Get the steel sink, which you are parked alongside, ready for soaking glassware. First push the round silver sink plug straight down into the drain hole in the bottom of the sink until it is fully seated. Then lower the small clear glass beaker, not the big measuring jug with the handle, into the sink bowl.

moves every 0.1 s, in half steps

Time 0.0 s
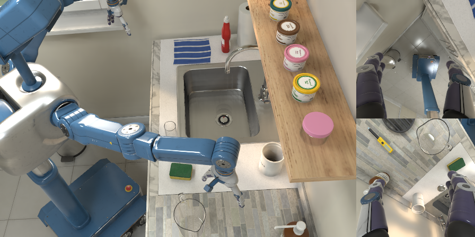C553 R513764375499600500428499570126t500425646i512574647m488574647e439728399 L397789625500600500572500431126t500575645i512426647m488426647e339707565

R486500501 L495498495
R485498499 L498494498
R488506500500500498500e509504515 Le526558528
R488514502e507512513 Le525562524
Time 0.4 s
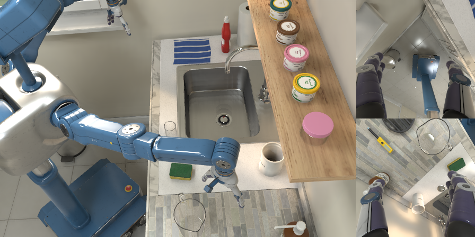C553 R513765375499600500428499570126t500425646i512574647m488574647e439729399 L397789625500600500572500431126t500575645i512426647m488426647e339708565

R486520501e509518515 Le525568524
R486524501e510526518 Le523574522
R486530501e510532518 L495496493e523580522
R486534503e509534517 Le523580522
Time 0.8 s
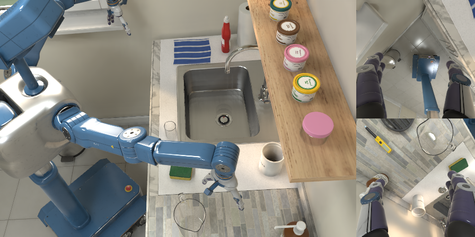C553 R513771375500600500428499570126t500425646i512574647m488574647e439734399 L397789625500600500572500431126t500575645i512426647m488426647e338712564

R486538503e509536517 L495498495e523584524
R486540501e509538517 Le525586526
R488542500e509540517 Le525590526
R488542500e509540515 Le526590528
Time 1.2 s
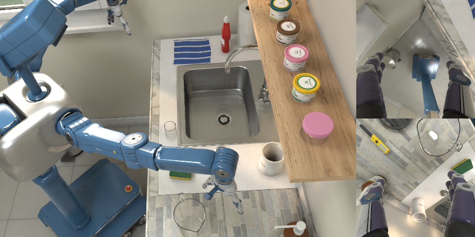C553 R514780375500600500428500570126t500425646i512574647m488574647e439743399 L397788625500600500572500431126t500575645i512426647m488426647e338719563

R486542501e509540513 L493502493e528590527
R486540501e509540515 L492504491e528592529
R486538503e512540518 L490504490e528596531
R488536502e512538520 L490506490e530596531
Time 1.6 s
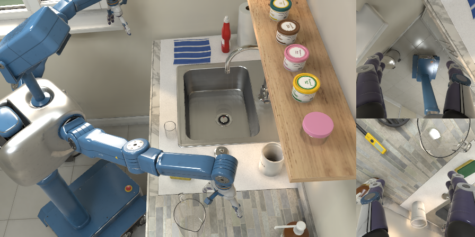C553 R513787375500600500428499570126t500425646i512574647m488574647e439752399 L397789625500600500572500431126t500575645i512426647m488426647e337727563

R488530500e512530518 Le531588533
R488526500e509524517 Le531584535
R488520500e509518515 L490506490498500502500e533580534
R488516500e509514515 L490508490e533574532
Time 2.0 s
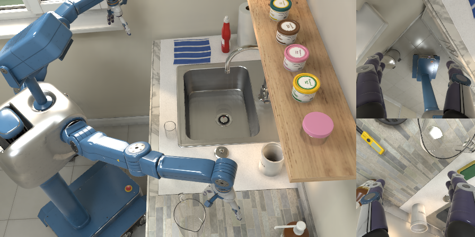C553 R513793375500600500428500570126t500425646i512574647m488574647e439757400 L397789625500600500572500431126t500575645i512426647m488426647e338733563

Re509508515 Le531566533
R488504502
hold
hold
hold
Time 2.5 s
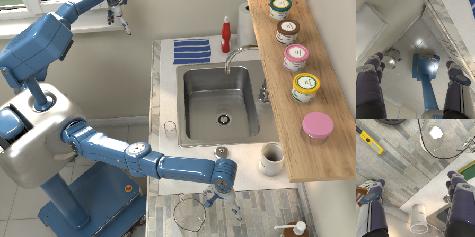C553 R513794375500600500428500570126t500425646i512574647m488574647e439758400 L397789625500600500572500431126t500575645i512426647m488426647e338735563

R490500510t500511500i500488500m500488500
R493496526504498499500t500512500
R499492547508494498500t500511499i500489499m500489499
R503488569510492498500t500508499i500490499m500490499
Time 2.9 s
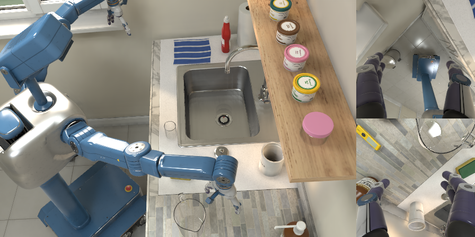C553 R515793380500600503427498568108t500437646i512562647m488562647e439757401 L397789625500600500572500431126t500575645i512426647m488426647e338735563

R507488588512492498500t500506500i500489500m500489500
R509490598516490497500t500506500i500488500m500488500
R507494600518488497500t500506500i500488500m500488500
R506502603519488494500t500507500i500488500m500488500
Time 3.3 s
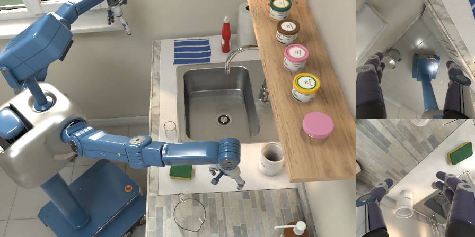C553 R520790401501599513422493562087t500444646i512548647m488548647e440753405 L397789625500600500572500431126t500575645i512426647m488426647e338735563

R503512599519490494500t500508500i500488500m500488500
R499522600520488496500t500509500i500488500m500488500
R496534596522488496500t500509500i500488500m500488500
R493542591522488496500t500509500i500488500m500488500
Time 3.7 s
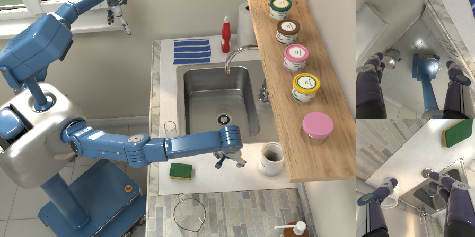C553 R523795423502597525416487554063t500454646i512534647m488534647e439752405 L397789625500600500572500431126t500575645i512426647m488426647e338735563

R490552585522488498500t500509500i500488500m500488500
R485564580520488498500t500511500i500495500m500495500
R481570571520490496500t500512500i500495500m500495500
R480574563520490496500t500512500i500498500m500498500
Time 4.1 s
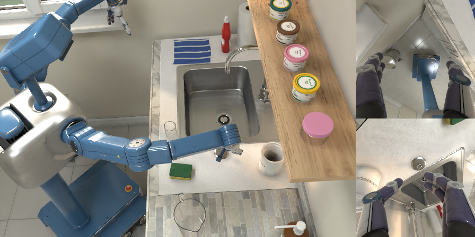C553 R523808442500592538412482544042t500466646i512525647m488525647e440756402 L397789625500600500572500431126t500575645i512426647m488426647e338735563

R477572549518490497500t500503499i500497499m500497499
R477566537514492497500t500511496i500490497m500490497
R478546523510496498500t500505499i500497499m500497499
R482526510506498499500t500514497i500492498m500492498
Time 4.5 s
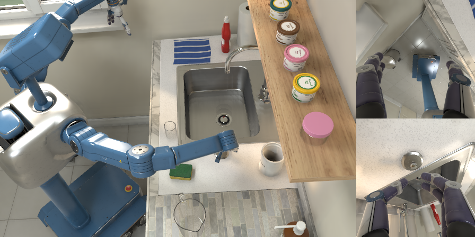C553 R521821453499588547409480536024t500477643i512518645m488518645e441762400 L397789625500600500572500431126t500575645i512426647m488426647e338735563

R484510499504500499500t500499502i500505502m500505502
hold
hold
hold
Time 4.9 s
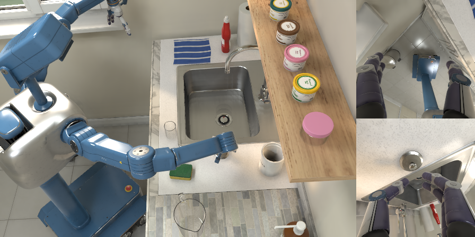C553 R521823454499588548409480536027t500477645i512521646m488521646e441763399 L397789625500600500572500431126t500575645i512426647m488426647e338735563

hold
hold
R482494491
R482494489
hold
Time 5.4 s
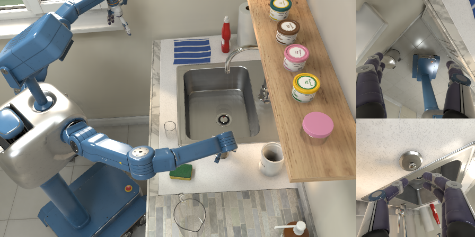C553 R520823454499588548409480535029t500476645i512523647m488523647e441763399 L397789625500600500572500431126t500575645i512426647m488426647e338735563

hold
hold
R485504495
R485514497
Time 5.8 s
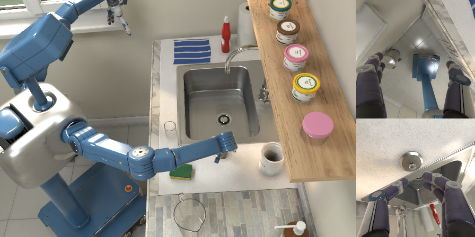C553 R520824454499588548409480536029t500476645i512523647m488523647e441763399 L397789625500600500572500431126t500575645i512426647m488426647e338735563

R486526501
R486534501
R485534499
R485526497
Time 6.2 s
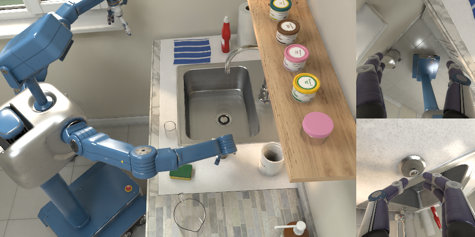C553 R520832456499588548409479535029t500476645i512523647m488523647e442764400 L397789625500600500572500431126t500575645i512426647m488426647e338735563

R486518492
R486512490
R484504491
R484498491
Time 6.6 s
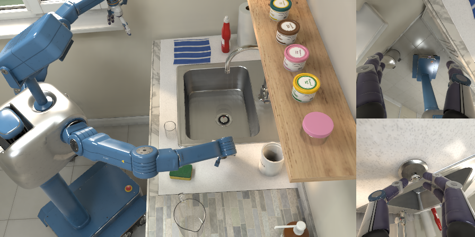C553 R520835456499587548409480535029t500476645i512523647m488523647e443765401 L397789625500600500572500431126t500575645i512426647m488426647e338735563

hold
Rt500505500i500495500m500495500
hold
Rt500505500i500494500m500494500
Rt500505500i500494500m500494500
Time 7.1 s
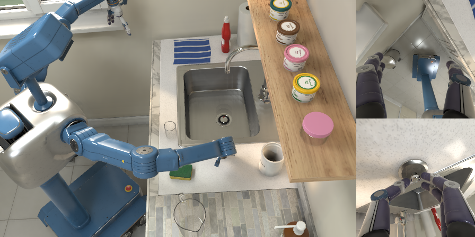C553 R521835456499587548409480536022t500480645i512519647m488519647e443765401 L397789625500600500572500431126t500575645i512426647m488426647e338735563

Rt500505500i500494500m500494500
Rt500505500i500494500m500494500
Rt500499500i500499499m500494500
Ri500500499m500494500
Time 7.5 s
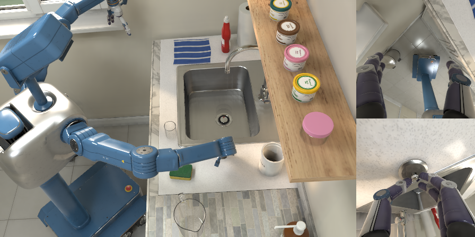C553 R521835456499587548409480536013t500483646i512516648m488511647e443765401 L397789625500600500572500431126t500575645i512426647m488426647e338735563

Rm500494500
Rt500501499i500498499m500497499
Rt500507498i500494498m500497498
Rt500513495i500490496m500493496
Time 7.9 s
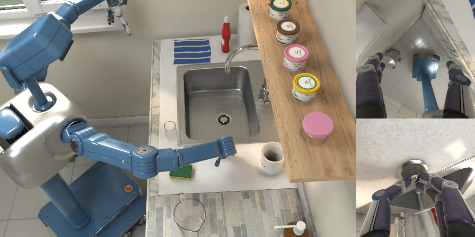C553 R521835456499587548409480535012t500482645i512516647m488507647e443765401 L397789625500600500572500431126t500575645i512426647m488426647e338735563

Rt500514495i500489496m500493496
R484490491i500488495
R484486491i500486495m500498499
R484482491i500485494
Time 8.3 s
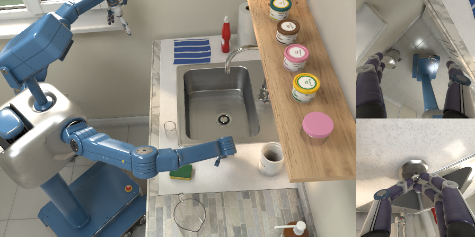C553 R521834456499588548409480536005t500487644i512516647m488501643e443765401 L397789625500600500572500431126t500575645i512426647m488426647e338735563

R486474491t500511495i500484494
R486466491
R484466491i500483494
R484472491t500512495
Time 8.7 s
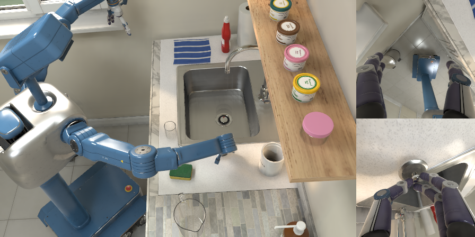C553 R521829456499588548409480536005t500487644i512516647m488501643e442763400 L397789625499600500572500431126t500575645i512426647m488426647e338735563

hold
hold
hold
hold
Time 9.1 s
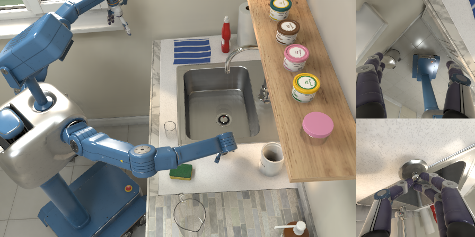C553 R521828456499587548409480536005t500487644i512517647m488501643e442763401 L397789625500600500572500431126t500575645i512426647m488426647e338735563

R482494499500504500500i500482493m500500501
R480494512500510502500
R478492533500518502500
R473492550500526502500
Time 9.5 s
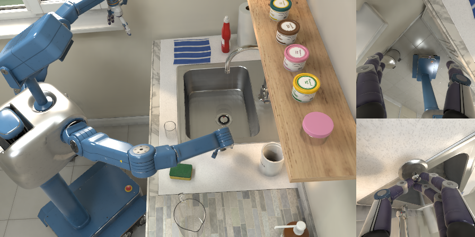C553 R519827463503588548413479544005t500487644i512517647m488501644e441762400 L397789625500600500572500431126t500575645i512426647m488426647e338735563

R471494563500534500500
R471494571500536500500
R470494575502538502500
R472494575502538502500
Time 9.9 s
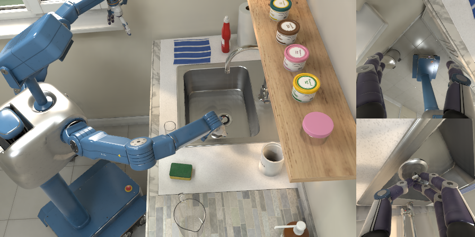C553 R516827481516588546428479566005t500487644i512517647m488501644e440755404 L397789625500600500572500431126t500575645i512426647m488426647e338735563

R474494574502538502500i500481492
R474494576502538502500
R476496574502538502500
R476496578502540502500
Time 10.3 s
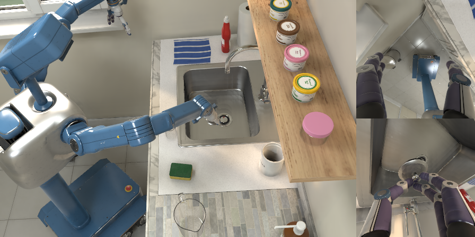C553 R514826499527588540449477583005t500487644i512516647m488501644e440743419 L397789625500600500572500431126t500575645i512426647m488426647e338735563

R477496580502540500500
R481498579500538500500
R488508574502538502500
R495516568502536500500
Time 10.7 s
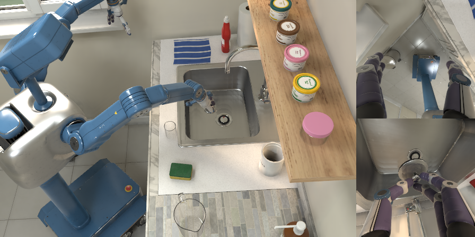C553 R512827516537588531476477594005t500487644i512516647m488501644e436734444 L397789625500600500572500431126t500575645i512426647m488426647e338735563

R504528562502538500500
R513536555502538500500t500511496m500501501
R519544545502534500500
R521542533502528500500
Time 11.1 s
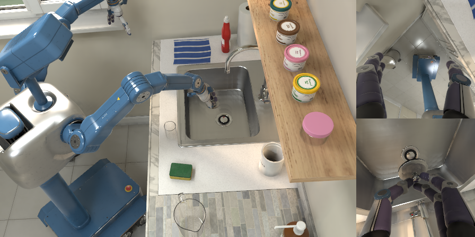C553 R516836528543588521501477597005t500487645i512516647m488502645e435738466 L397789625500600500572500431126t500575645i512426647m488426647e338735563

R516534519502522500500
R509520506502514500500
R502506498
R497498494t500511495i500480491
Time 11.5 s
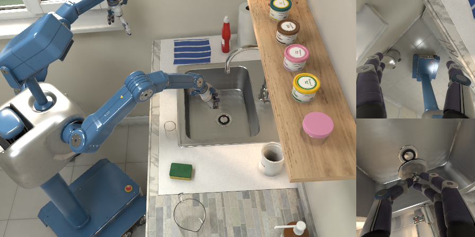C553 R519840531544588518509476597005t500487645i512516647m488502645e436744473 L397789625500600500572500431126t500575645i512426647m488426647e338735563

hold
hold
hold
hold
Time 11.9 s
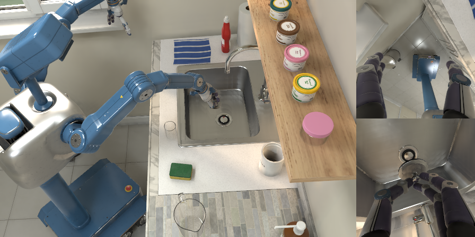C553 R519840531545588518509476597005t500487645i512516647m488502645e436744473 L397789625500600500572500431126t500575645i512426647m488426647e338735563

R498496492
hold
R498498492
hold
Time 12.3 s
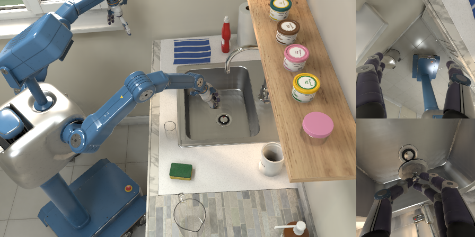C553 R519840531545588518509476597005t500487645i512516647m488502645e436744473 L397789625500600500572500431126t500575645i512426647m488426647e338735563

hold
hold
R499506494500504498500
R505520495500506498500
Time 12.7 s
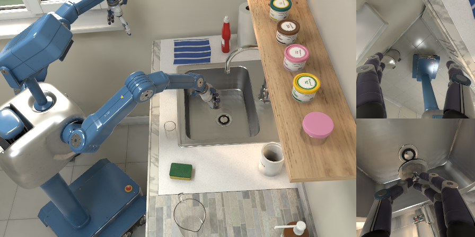C553 R519841531545587517510476596005t500487645i512516647m488502645e437745473 L397789625500600500572500431126t500575645i512426647m488426647e338735563

R513544495500510500500
R520564496500512500500
R526580497500516498500
R528588497500518498500
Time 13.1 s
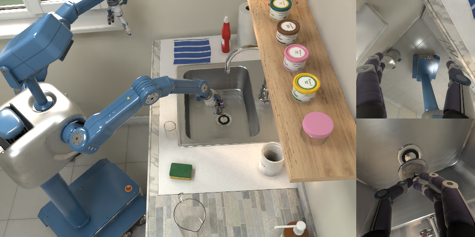C553 R525856531546588513519476595005t500487645i512516647m488502645e440757479 L397789625500600500572500431126t500575645i512426647m488426647e338735563

R526588497500516498500
R520584496500514498500
R507566493500510498500
R494548489
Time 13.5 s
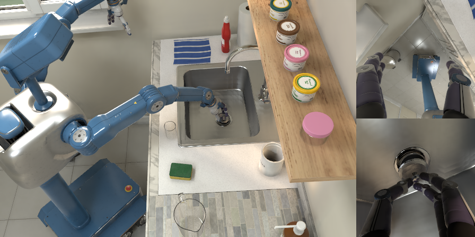C553 R530872532547588508528477593005t500487645i512516647m488502645e443777484 L398789625500600500572500431126t500575645i512426647m488426647e338735563

R490530490
R488518490
R490510490
R489510488
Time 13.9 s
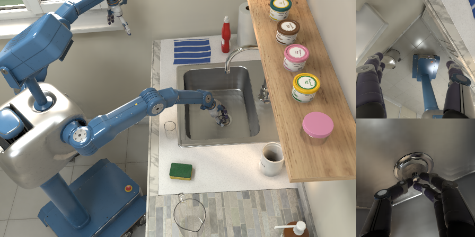C553 R530878532548587509527476593005t500487645i512516647m488502645e443782485 L397789625500600500572500431126t500575645i512426647m488426647e338735563

hold
hold
hold
R487502486
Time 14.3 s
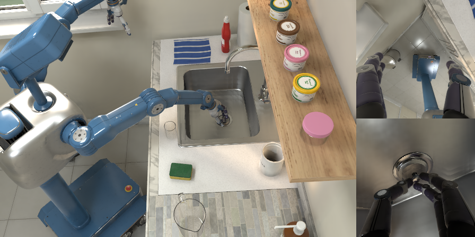C553 R531878532548587509527475593005t500487645i512516647m488502645e443783485 L397789625500600500572500431126t500575645i512426647m488426647e338735563

R489498488496500503500t500508497i500485494m500501501
R487498486t500503499i500495498m500501500
Rt500499500i500501500
R485494485t500497500i500503500m500503500
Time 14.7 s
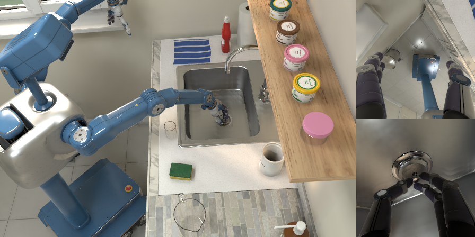C553 R531878532547588508527476593007t500486645i512517647m488503645e443783485 L397789625500600500572500431126t500575645i512426647m488426647e338735563

R485492485t500495500i500504500m500505500
R485488485t500492500i500506500m500516501
R485486485t500495500i500504499
R485490485t500498500i500499499
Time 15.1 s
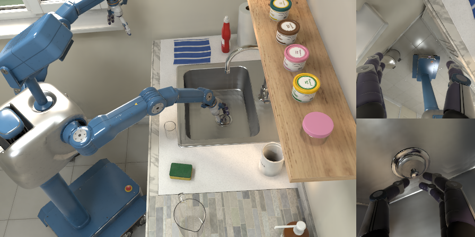C553 R531874533547588509527476593024t500479645i512523646m488516646e443781485 L397789625500600500572500431126t500575645i512426647m488426647e338735563

Ri500497500
hold
Rm500502500
hold
Rm500501501
hold
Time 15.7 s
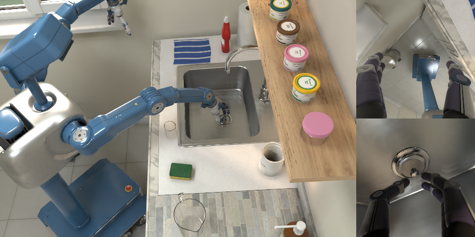C553 R531874532547588508527476593024t500479645i512520647m488520646e443780485 L397789625500600500572500431126t500575645i512426647m488426647e338735563

R483502485
hold
hold
hold
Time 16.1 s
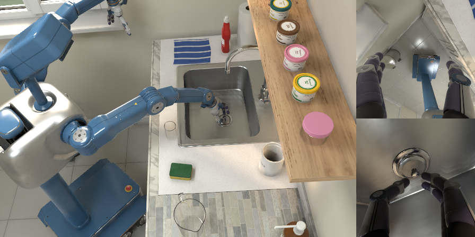C553 R531874532547588508527476593024t500479645i512520647m488520647e443780485 L397789625500600500572500431126t500575645i512426647m488426647e338735563

R485490487498498502500
R485476487496494503500t500494501i500507500m500506500
R482454481495488505500t500482501i500518500m500518500
R477436474491482508500t500471501i500529500m500529500
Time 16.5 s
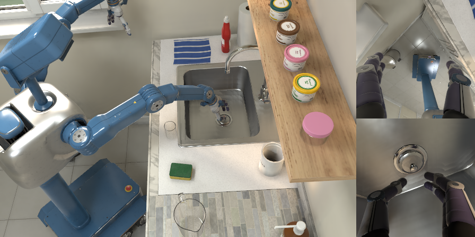C553 R530867532545589510521479595044t500469646i512530647m488530647e443775483 L397789625500600500572500431126t500575645i512426647m488426647e338735563

R459428459488476511500t500476500i500525500
R443430446487472515500t500485499
R440428440487470515500m500506499
R442426442486472513500
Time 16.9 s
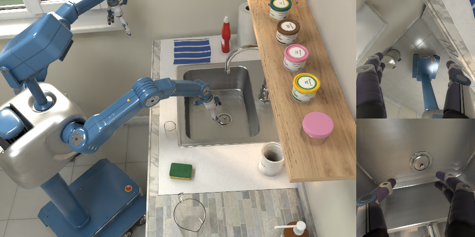C553 R519852523534593511501488599084t500449646i512550647m488549647e442754474 L397789625499600500572500431126t500575645i512426647m488426647e338735563

R442426440484472513500
R444428442485472515500
R444428444485470515500
R444428444487470515500
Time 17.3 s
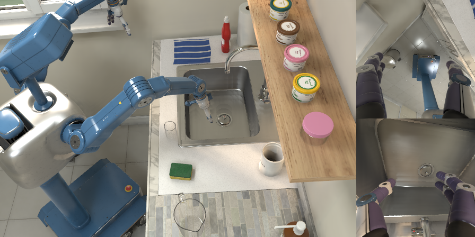C553 R507837512522597508479496598084t500449645i512550647m488550647e437739460 L397789625499600500572500431126t500575645i512426647m488426647e338735563

R442428442485470515500
R442430442484472513500
R438436445484472513500
R434442445485470515500
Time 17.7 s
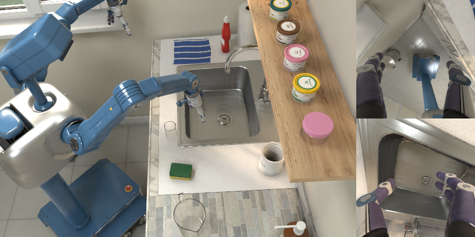C553 R494823502512599503457503590084t500449645i512550647m488550647e431729447 L397789625499600500572500431126t500575645i512426647m488426647e338735563

R429450447485470515500
R425458447487472515500
R417468449487472515500
R413478450485470515500
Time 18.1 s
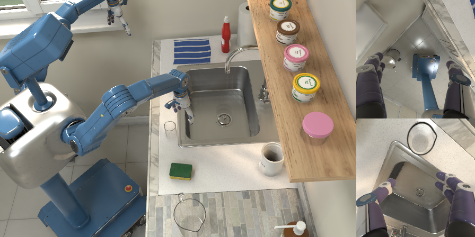C553 R479816493504600497440505580084t500449645i512550647m488550647e425723436 L397789625499600500572500431126t500575645i512426647m488426647e338735563

R418486455486474513500
R428494463488478512500
R446498472492486510500
R466500480493492505500
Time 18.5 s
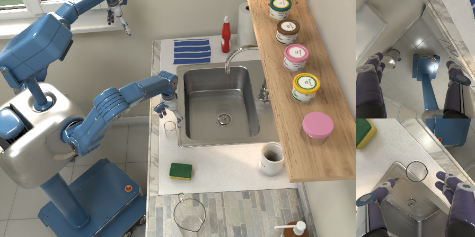C553 R463814486497599489427505568084t500449645i512550647m488550647e419720430 L397789625499600500572500431126t500575645i512426647m488426647e338735563

R483498487496496503500
hold
hold
hold
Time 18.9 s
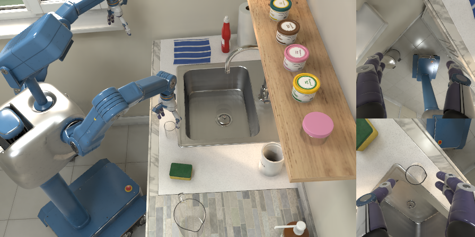C553 R462814485496599488426506567084t500449645i512550647m488550647e418719430 L397789625500600500572500431126t500575645i512426647m488426647e338735563

hold
hold
R499498494
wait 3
R498506492
R498516490
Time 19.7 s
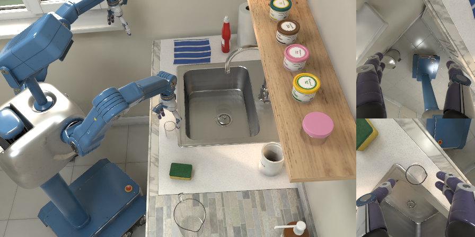C553 R463815485496599488426505567084t500449645i512550647m488550647e419719430 L397789625500600500572500431126t500575645i512426647m488426647e338735563

R496528489
R496538489
R496542489
R496542491
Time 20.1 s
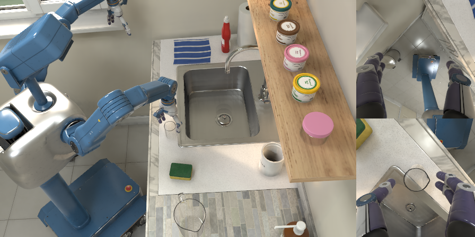C553 R462822484496599488426505567084t500449645i512550647m488550647e423722430 L397789625500600500572500431126t500575645i512426647m488426647e338735563

R498532492
R498520492
R497508493
hold
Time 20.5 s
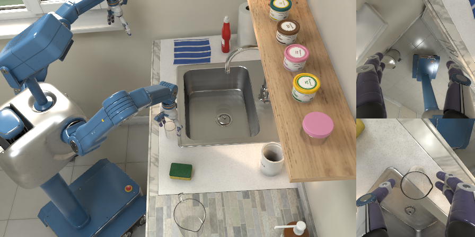C553 R462828484496599488426505567084t500449645i512550647m488550647e425724431 L397789625500600500572500431126t500575645i512426647m488426647e338735563

hold
Rt500507500i500495500m500494500
Rt500514500i500489500m500488500
Rt500512500i500489500m500488500
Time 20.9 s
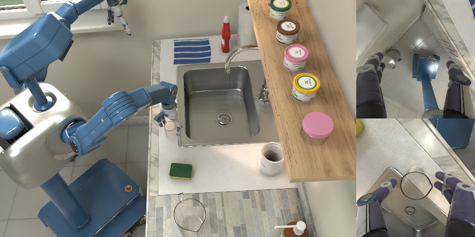C553 R462828484496599488426505567074t500455646i512546647m488545647e425724431 L397789625500600500572500431126t500575645i512426647m488426647e338735563

Ri500489500m500488500
Rt500506500i500488500m500488500
Rt500511500i500488500m500488500
Rt500512500i500488500m500488500
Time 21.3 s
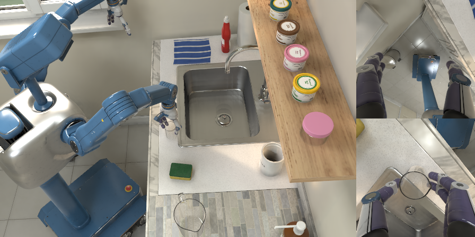C553 R462828484496599488426505567051t500464646i512532647m488532647e425724431 L397789625500600500572500431126t500575645i512426647m488426647e338735563

Rt500501500i500499500m500499500
Rt500505498i500497498m500495498
Rt500511497i500493497m500491497
Rt500514496i500490497m500489497
Ri500491498
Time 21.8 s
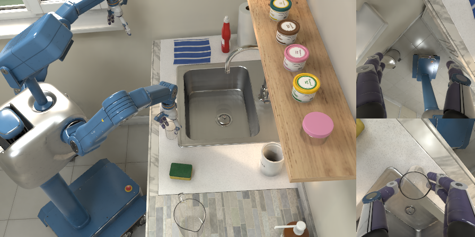C553 R462828484496599488426505567049t500465645i512531646m488531646e425724431 L397789625500600500572500431126t500575645i512426647m488426647e338735563

Rt500514497i500490498m500488498
hold
hold
R498490492
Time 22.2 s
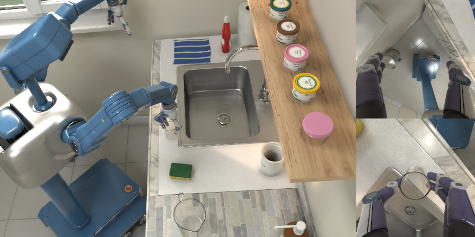C553 R462828484496599488426505567048t500466645i512531646m488531647e425724431 L397789625500600500572500431126t500575645i512426647m488426647e338735563

R498482492
R497472493
R497466493
R497470494
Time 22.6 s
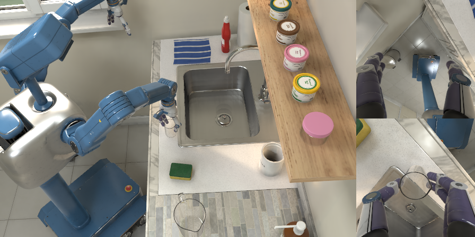C553 R462822484497599488426506567048t500466645i512531646m488531647e423722429 L397789625500600500572500431126t500575645i512426647m488426647e338735563

R497478494
R498488492
R498494492
hold
hold
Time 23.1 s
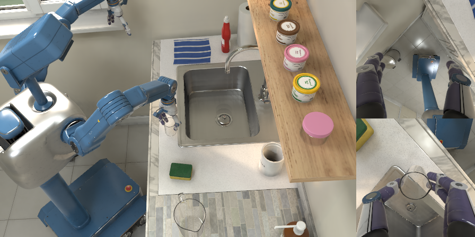C553 R462820484496599488426505567048t500466645i512531646m488531647e422722429 L397789625499600500572500431126t500575645i512426647m488426647e338735563

R508496498500498500500
R521496504500492500500
R541494514500486500500
R562492525500480500500
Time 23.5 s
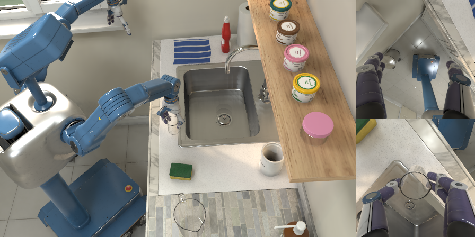C553 R468820486497599488422505562048t500466645i512531646m488531647e423722433 L397789625500600500572500431126t500575645i512426647m488426647e338735563

R580490533500474500500
R591490537500468500500
R589498538500466498500
R586510536502464498500
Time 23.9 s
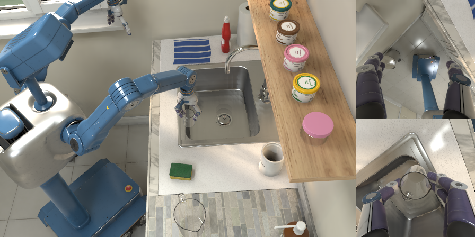C553 R487819495499599486410505543048t500466645i512531646m488531647e429727449 L397789625500600500572500431126t500575645i512426647m488426647e338735563

R575530528502464498500
R563550518502464498500
R544572508502466498500
R531588500500466498500
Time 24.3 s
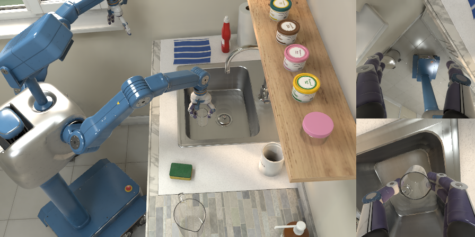C553 R500827500502599487402505521048t500466645i512531646m488531647e437738460 L397789625500600500572500431126t500575645i512426647m488426647e338735563

R522598496500468498500
R515602493502470498500
R508604490502476498500
R504602491500482498500
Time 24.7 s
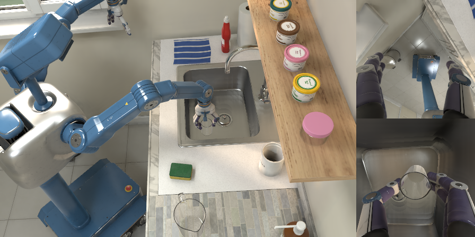C553 R505852501505599488400505495048t500466645i512531646m488531647e443749465 L397789625500600500572500431126t500575645i512426647m488426647e338735563

R500586492
R497572493
R495546493
R495528493
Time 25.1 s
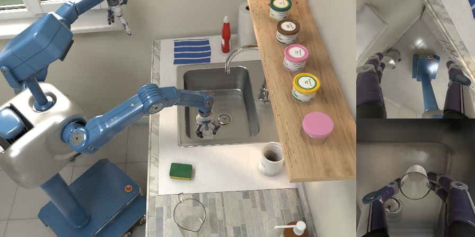C553 R506868501506599488400505491048t500466645i512531646m488531647e446759469 L397789625500600500572500431126t500575645i512426647m488426647e338735563

R497516493
R497510493
R497504494502500500500
hold
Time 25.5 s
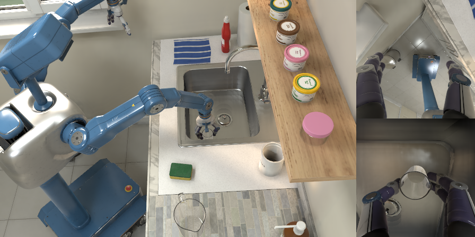C553 R506871501506599489401505491048t500466645i512531646m488531647e447761469 L397789625500600500572500431126t500575645i512426647m488426647e338735563

hold
hold
Rt500507499i500495500m500494499
Rt500499500i500499500m500499500
Rt500498500i500502500m500502500
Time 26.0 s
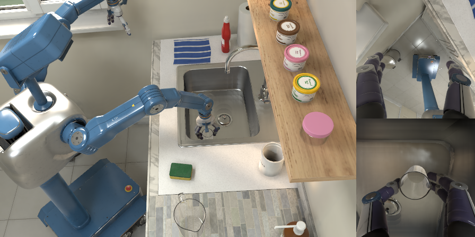C553 R506871501506599489401505491049t500465645i512531646m488531647e447761469 L397789625500600500572500431126t500575645i512426647m488426647e338735563

Rt500496500i500504500m500504500
Rt500490500i500512500m500513500
Rt500487500i500515500m500515500
Rt500492500i500511500m500511500
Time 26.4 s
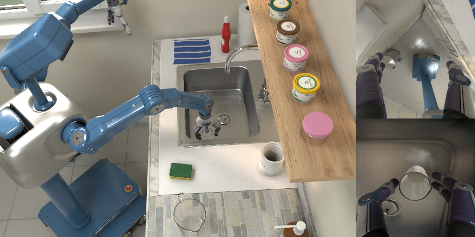C553 R506871501506599489401505491073t500454645i512543647m488544647e447761469 L397789625500600500572500431126t500575645i512426647m488426647e338735563

hold
Rm500501500
hold
R497490493
R497480493
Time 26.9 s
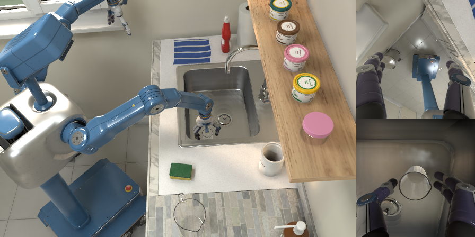C553 R506871501506599489401505491076t500453645i512546646m488546647e447761469 L397789625500600500572500431126t500575645i512426647m488426647e338735563

R497460493
R497434494
R495412495
R489396494
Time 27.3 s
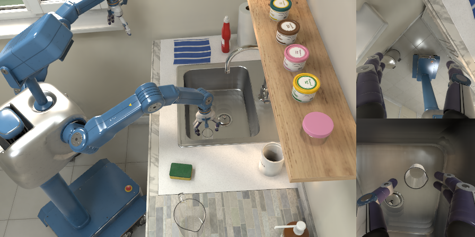C553 R506858501506599489401505491076t500453645i512546646m488546647e444753466 L397789625499600500572500431126t500575645i512426647m488426647e338735563

R482392493
R478392492
R474398493
R474406493
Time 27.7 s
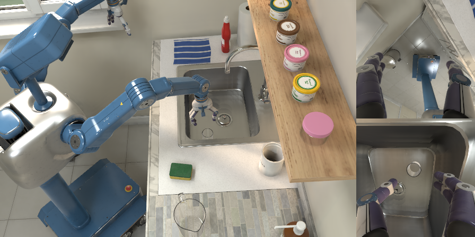C553 R502836501506599490401506491076t500453645i512546646m488546647e438739459 L397789625499600500572500431126t500575645i512426647m488426647e338735563

R478428494
R485454495
R491474494
hold
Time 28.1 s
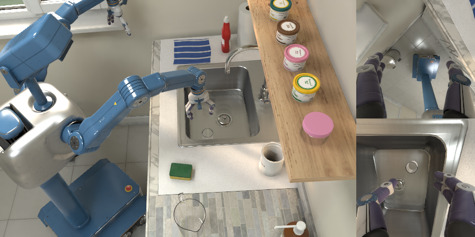C553 R499825501506599489401505491076t500453645i512546646m488546647e434733457 L397789625500600500572500431126t500575645i512426647m488426647e338735563

R497496494
hold
hold
hold
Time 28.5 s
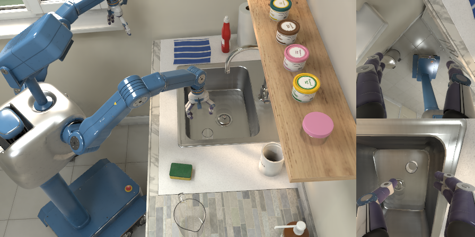C553 R499825501506599489401505491076t500453645i512546646m488546647e434733457 L397789625500600500572500431126t500575645i512426647m488426647e338735563

hold
hold
hold
hold
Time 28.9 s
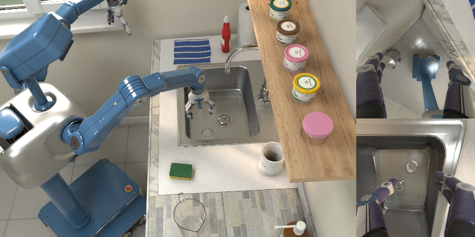C553 R499825501506599489401505491076t500453645i512546646m488546647e434733457 L397789625500600500572500431126t500575645i512426647m488426647e338735563

done
